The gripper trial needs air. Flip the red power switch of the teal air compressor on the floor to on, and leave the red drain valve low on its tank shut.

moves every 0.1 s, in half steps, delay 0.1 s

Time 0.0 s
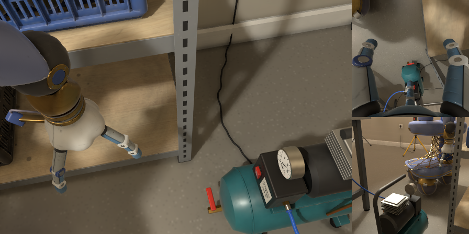C562 R457635304500600499555501584142t500418647i571541647m429541647e429508263

hold
Rt500508503i497498502m503498502
Rt500537510i482492507m517490507
Rt500569507i462482510m536479510
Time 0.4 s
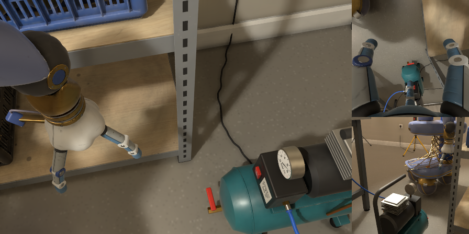C562 R457635304500600499555501584142t500422648i570540647m430540647e429508263

Rt500592490i451476507m547472508
Rt500581476i455477502m542475503
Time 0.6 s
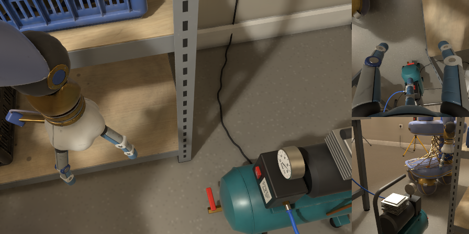C562 R457635304500600499555501584085t500465657i549531655m450529655e429508263

Rt500548478i471485499
Ri494497500m509494499
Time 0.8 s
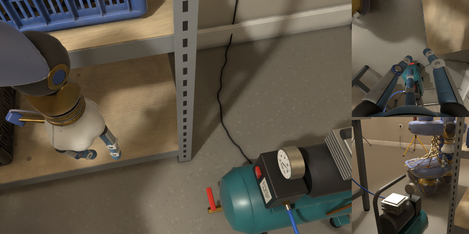C562 R457635304500600499555501584034t500519641i521517656m475513657e429508263

Rt500505496i497499499m503498498
Rt500493505i496496492m509495491
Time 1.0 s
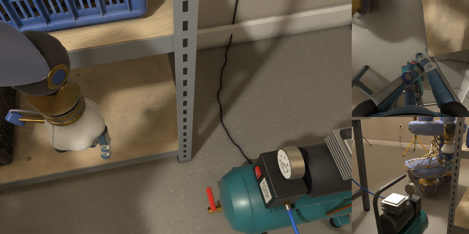C562 R457635304500600499555501584032t500529634i516514656m482509656e429508263

Rt500479512i495494473m506497474
Rt500474512i499495459m500501458
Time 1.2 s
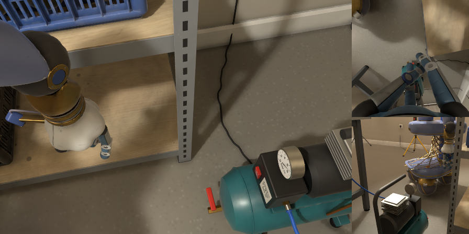C562 R457635304500600499555501584027t500528634i514513654m484508654e429508263

Rt500479508i506500461m496503464
Rt500481508i504504474m495506476
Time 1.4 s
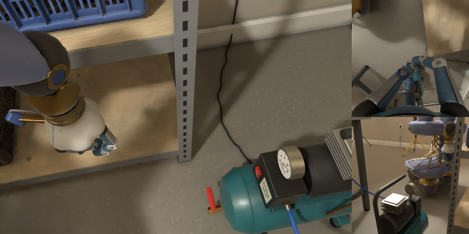C562 R457635304500600499555501584015t500517640i514506628m486504628e429508263

Rt500490504i502503491m499503488
Rt500496501i503502497m497502495
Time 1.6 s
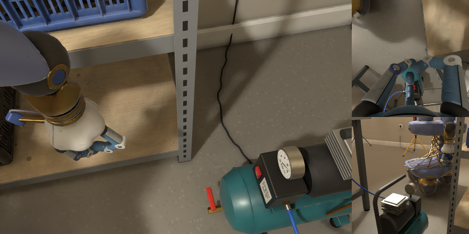C562 R457635304500600499555501584007t500502646i515508610m486508612e429508263

Rt500499500
R500504500
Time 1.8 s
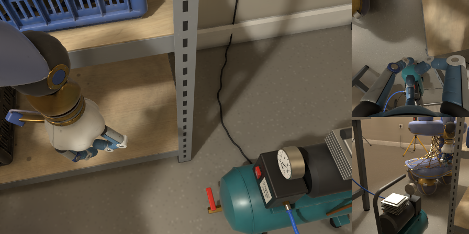C562 R457635304500600499555501584008t500500647i516509610m485509609e429508263

R500512500e500512500
R500524500e500526500
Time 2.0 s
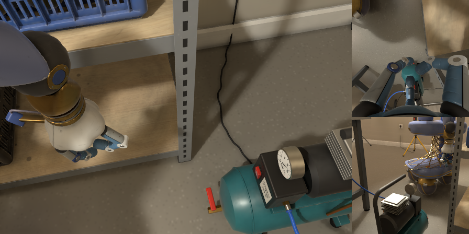C562 R457636304500600499555501584009t500500647i517510609m484509608e429509263

R500536500e500538500
R500546500e500546500
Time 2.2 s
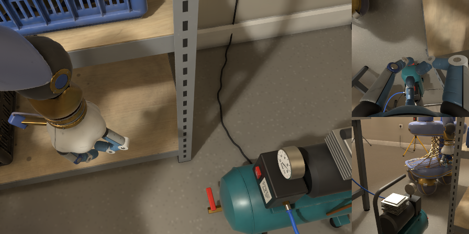C562 R457638304500600499555501584010t500500647i517510609m484509608e429511263

R500554500e499552502
R500552500e502550501
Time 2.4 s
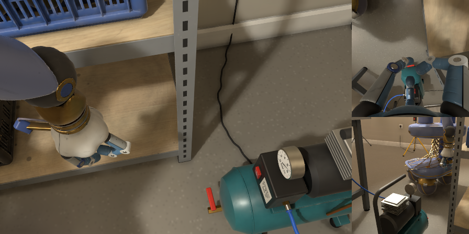C562 R457643304500600499555501584010t500500647i517510609m484509608e429516263

R500540500e500540500
R500538500e500538500
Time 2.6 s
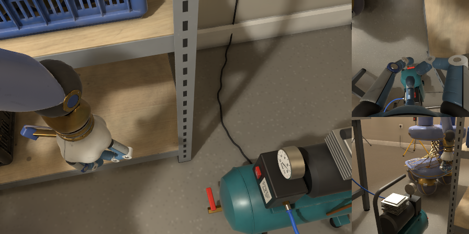C562 R457650305500600499555501584010t500500647i517510609m484509608e429523264

R500534500e500536500
R500536500e500536500
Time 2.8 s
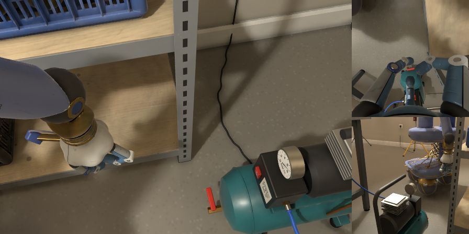C562 R457654305500600499555501584010t500500647i517510609m484509608e429527264

R500536500e500536500
R500536500e500536500
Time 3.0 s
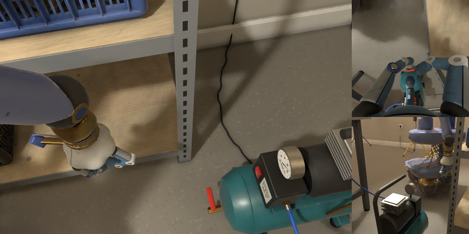C562 R457658305500600499555501584010t500500647i517510609m484509608e429531264

R499534497e500534500
R498534499e500534500
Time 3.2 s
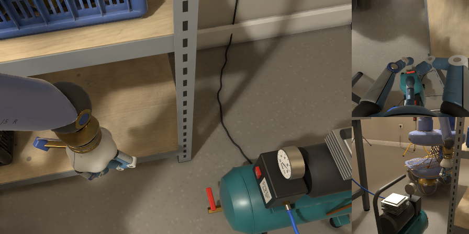C562 R457662305500600499555501584010t500500647i517510609m484509608e429535264

R500532500e500534500
R502534501e500536500
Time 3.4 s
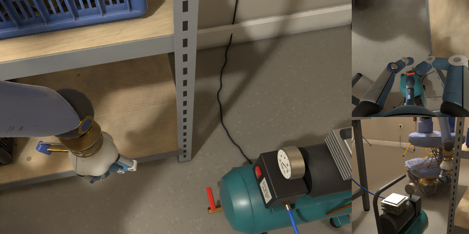C562 R457666305500600499555501584010t500500647i517510609m484509608e429539264

R500534500e500536500
R500536500e500536500
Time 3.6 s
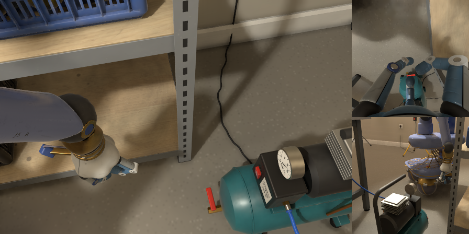C562 R457669305500600499555501584010t500500647i517510609m484509608e429543264

R500532500e500534500
R500522500e499526497
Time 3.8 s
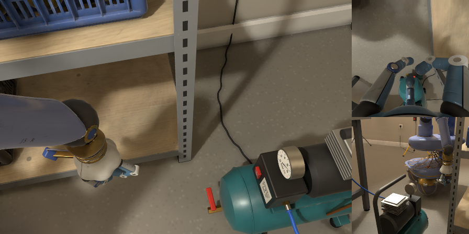C562 R457673304500600499555501584010t500500647i517510609m484509608e429546264

hold
R500500500
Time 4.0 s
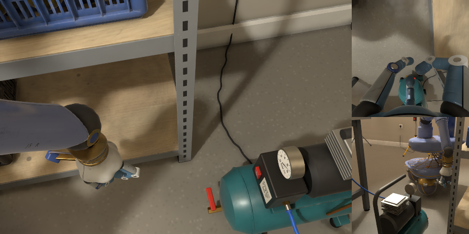C562 R457675304500600499555501584010t500500647i517510609m484509608e429548263

hold
hold
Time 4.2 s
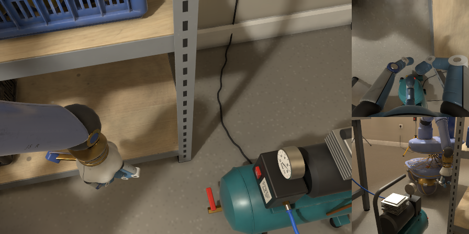C562 R457675305500600499555501584010t500500647i517510609m484509608e429548263

hold
R510500497505504498500
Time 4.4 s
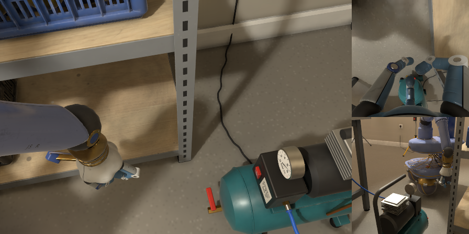C562 R457675304500600499555501584010t500500647i517510609m484509608e429548263

R522496493512508496500
R534492489517512493500
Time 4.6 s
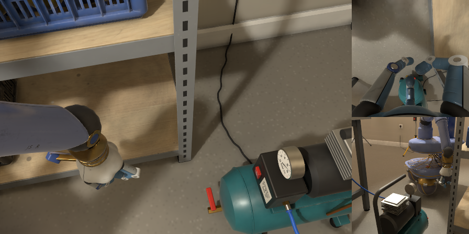C562 R458675304501600502556498582010t500500647i517510609m484509608e430547262

R543492486523514489500
R552490487524518485500
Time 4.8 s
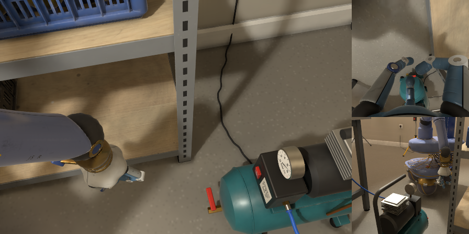C562 R462674303504600509560491579010t500500647i517510609m484509608e433544258

R558490487524520485500
R564488487525522483500
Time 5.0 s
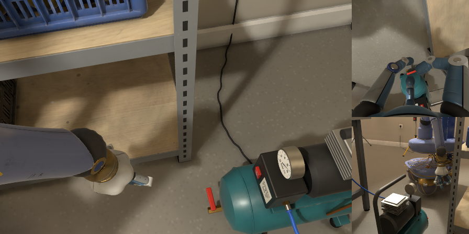C562 R468673302510598517565480574010t500500647i517510609m484509608e435543255

R566490488524522481500
R567488492523522478500
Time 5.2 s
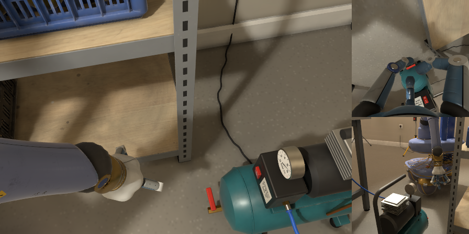C562 R475672301518595525569470566010t500500647i517510609m484509608e438542253

R566490494521524478500
R567490496517524476500
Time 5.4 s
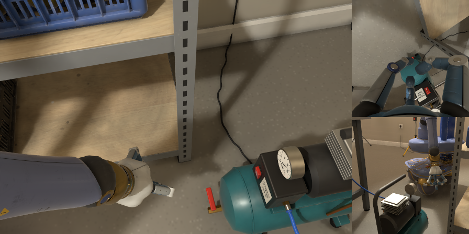C562 R483671300527591530571460557010t500500647i517510609m484509608e438542252

R567490496515524476500
R568490501513524475500
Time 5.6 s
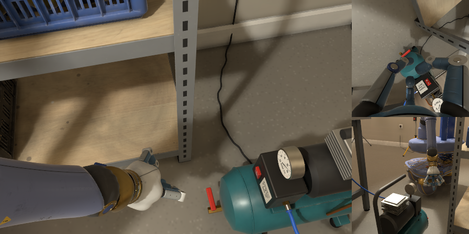C562 R490670300538587533572451548010t500500647i517510609m484509608e437544254

R568490501512526472500
R567494503510526472500
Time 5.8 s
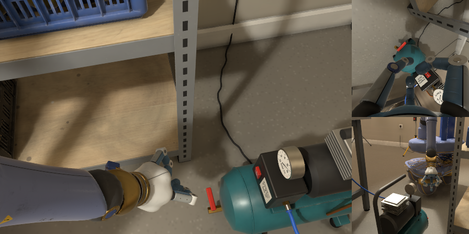C562 R498668300548581533572442539010t500500647i517510609m484509608e435547258

R568494505509524469500
R568494505509524469500
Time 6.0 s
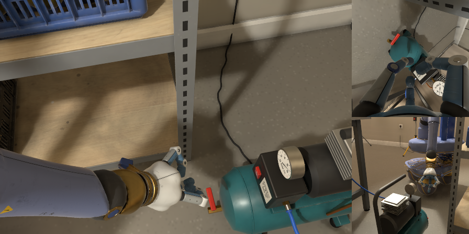C562 R506668300559575531569434530010t500500647i517510609m484509608e431552262

R566494507507524469500
R559498508506520472500
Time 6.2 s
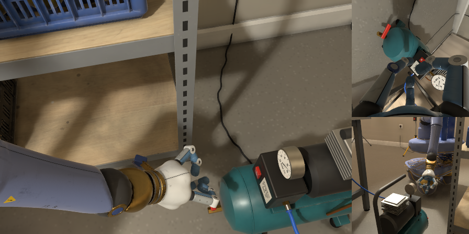C562 R514667300569567528563426522010t500500647i517510609m484509608e427559267

R551498512504518476500
R541500510503516480500
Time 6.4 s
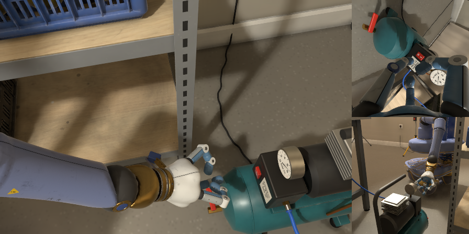C562 R520666301576560524558420517010t500500647i517510609m484509608e424567270

R528502510502512482500
R518502509502508488500
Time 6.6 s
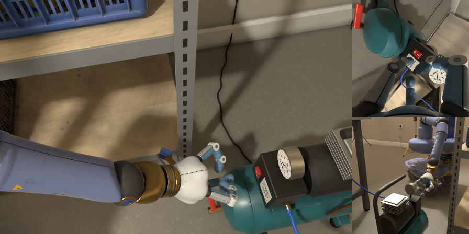C562 R524666302580556521554417513010t500500647i517510609m484509608e422571271

R510502508501504492500
R505502504
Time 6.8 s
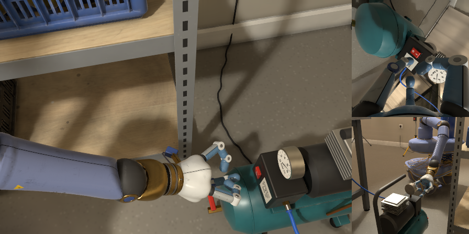C562 R526666302584552519551414511010t500500647i517510609m484509608e419576272

R499502502501500498500
hold
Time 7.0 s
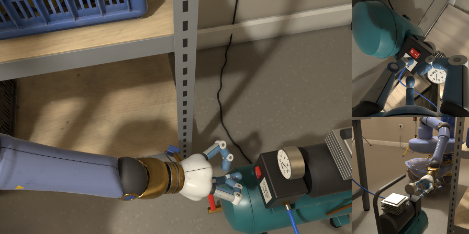C562 R527666303585550518549414511010t500500647i517510609m484509608e418579272

hold
R502500501
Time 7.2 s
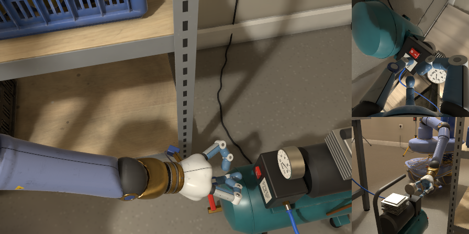C562 R527666303585550518549413510010t500500647i517510609m484509608e418579272

R504500501
R508500503
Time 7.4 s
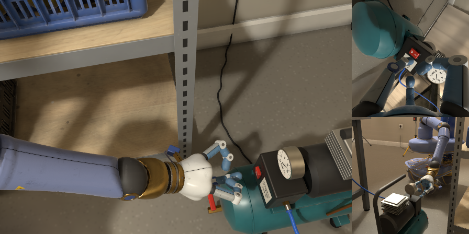C562 R527666303585550518549413510010t500500647i517510609m484509608e418579272

R510500501
R510500501
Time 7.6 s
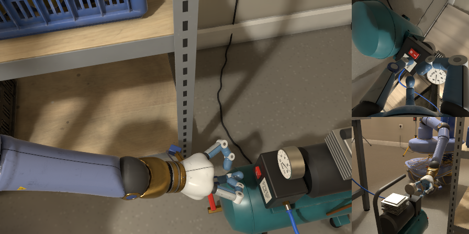C562 R529666303585550518549413510010t500500647i517510609m484509608e419580272

R509500503
R510500501
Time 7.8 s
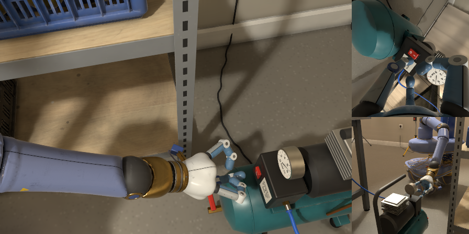C562 R529666304585550518549413510010t500500647i517510609m484509608e419581271

R512500502
R511500504
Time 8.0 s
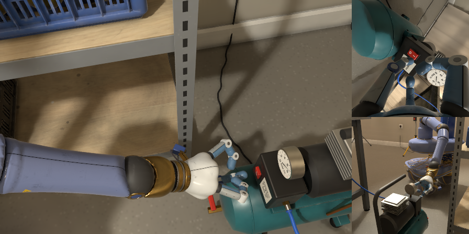C562 R531666304585550518549413510010t500500647i517510609m484509608e420582271

R510500501
R510500501
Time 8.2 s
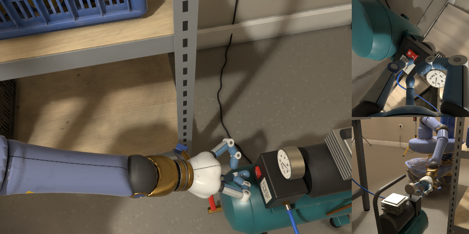C562 R532666304585550518549413510010t500500647i517510609m484509608e420583270

R509500503
R509500503
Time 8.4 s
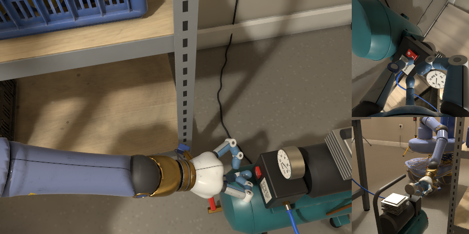C562 R533667304585550518549413510010t500500647i517510609m484509608e421584270

R510500501
R510500501
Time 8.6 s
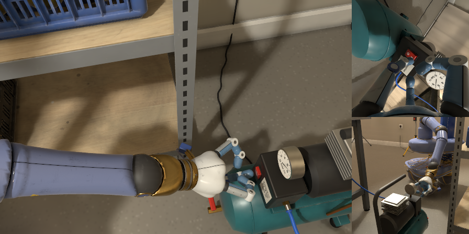C562 R534667305585550518549413510010t500500647i517510609m484509608e421585269

R512500502
R512498502
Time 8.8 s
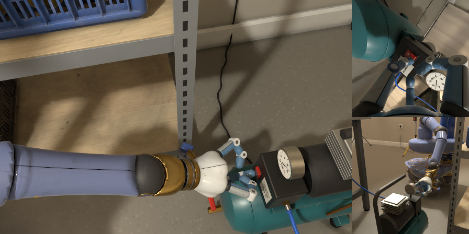C562 R535667305585550518549413510010t500500647i517510609m484509608e422586268

R512498502
R511498504
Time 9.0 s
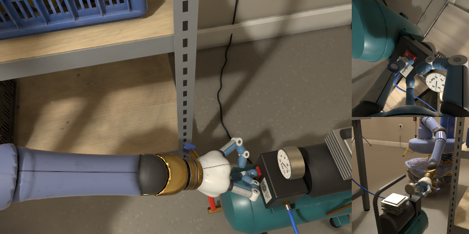C562 R536666305585550518549413510010t500500647i517510609m484509608e423587267

R512500502
R500500500500500500500
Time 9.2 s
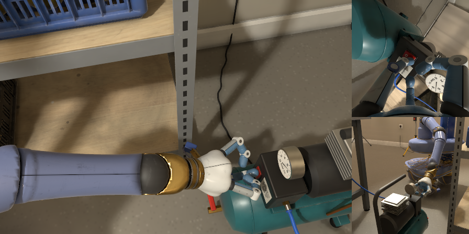C562 R536667305584551518549414510011t500502645i517510609m484509608e424587266

Rt500498502
R501500498
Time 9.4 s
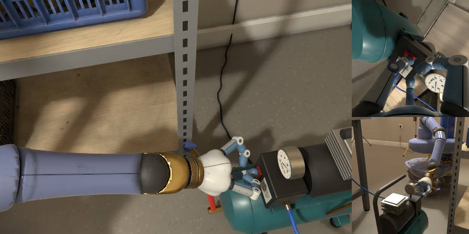C562 R536667305584550518549414510010t500500647i517510609m484509608e424587267

hold
hold
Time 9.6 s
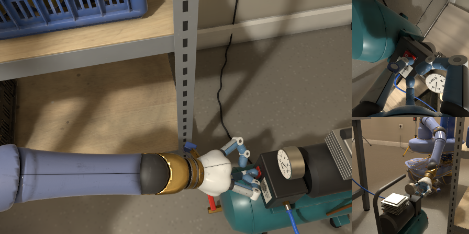C562 R536667305584551518549414511010t500500647i517510609m484509608e424586267

hold
R487498495501500498500e485490512
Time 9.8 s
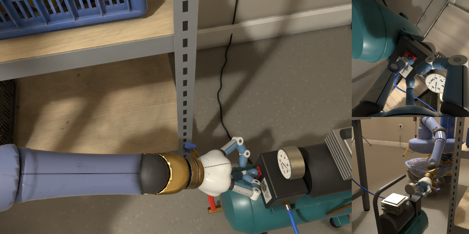C562 R536667305584551518549414511010t500500647i517510609m484509608e424586267

R469494491e477472524
R445486489t500500499e469442533
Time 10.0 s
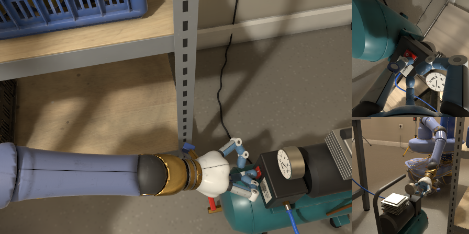C562 R533666304585550518549413510010t500500647i517510609m484509608e421584269

R427476484e466422537
R416460485e460408535
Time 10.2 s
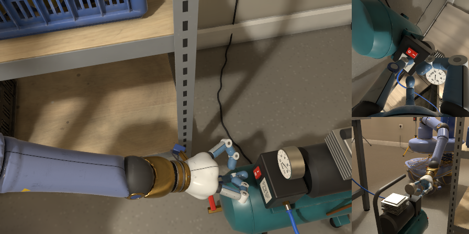C562 R526664303585549519548413510010t500500647i517510609m484509608e418575273

R416444485
R429440485
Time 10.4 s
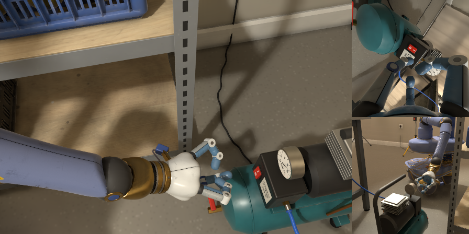C562 R517658301585549519548413510010t500500646i517510609m484509608e413564276

R445444487
R463460491
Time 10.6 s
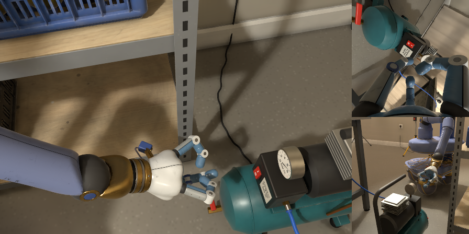C562 R511652300585550519549413510010t500500646i517510609m484509608e409556277

R479476494
R492488497
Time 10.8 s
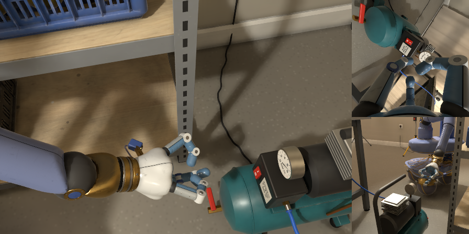C562 R508650299585550519549413510010t500500646i517510609m484509608e407553277

hold
hold
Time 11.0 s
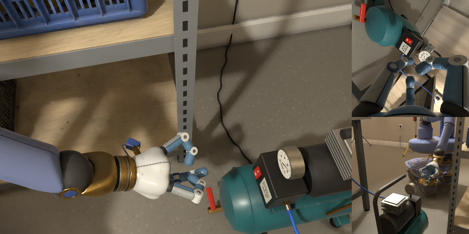C562 R508649299585550518549413510010t500500646i517510609m484509608e407552277

hold
Rt500496502i500500504m499501504
Rt500478507i508505521m492505521
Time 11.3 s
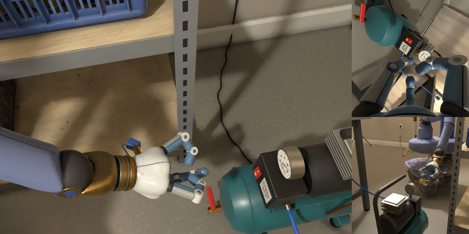C562 R508649299585550518549413510010t500500646i517510609m484509608e407552278

Rt500447508i529517537m471517537
Rt500435502i543525533m456525534
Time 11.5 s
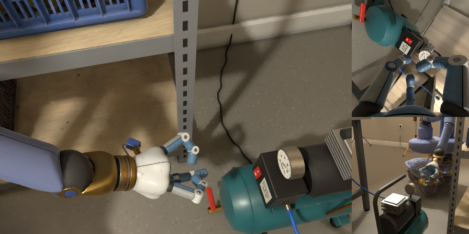C562 R508649299585550518549413510035t500479653i524514629m476514628e407552278

Rt500443495i546527518m453527518
hold
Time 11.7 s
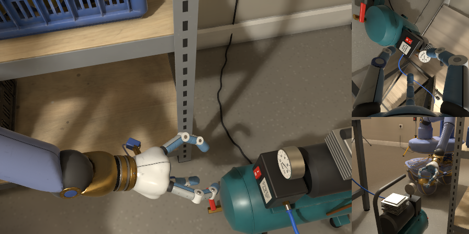C562 R508649299585550518549413510113t500436653i556532648m444532648e407552278

Rt500482494
Ri505502499
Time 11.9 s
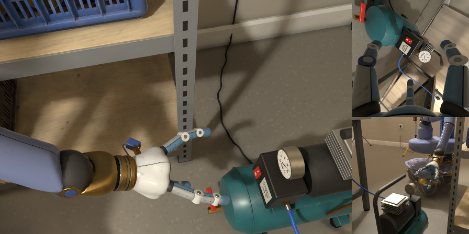C562 R508649299585550518549413510142t500422649i570541647m431540647e407552278

hold
hold
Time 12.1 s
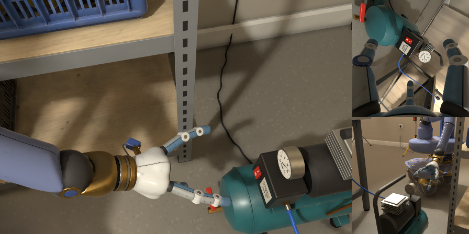C562 R508649299585550518549413510142t500418647i571541647m430540647e407552278

hold
hold
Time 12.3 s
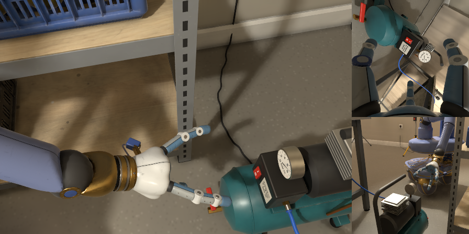C562 R508649299585550518549413510142t500418647i571541647m430541647e407552278

hold
hold
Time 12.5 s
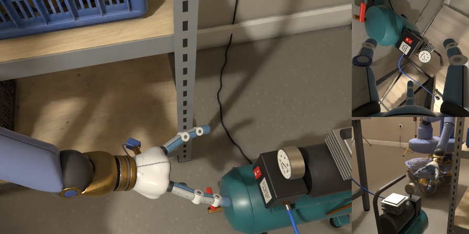C562 R508649299585550518549413510142t500418647i571541647m430541647e407552278

hold
hold
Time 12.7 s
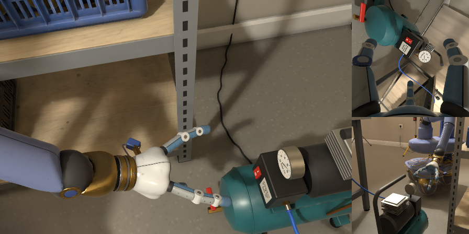C562 R508649299585550518549413510142t500418647i571541647m430541647e407552278

hold
hold
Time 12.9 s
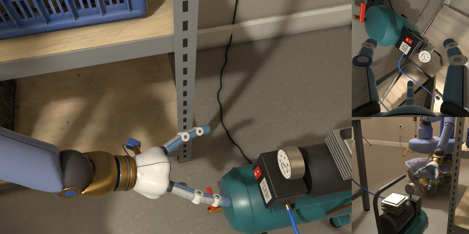C562 R508649299585550518549413510142t500418647i571541647m430541647e407552278

done
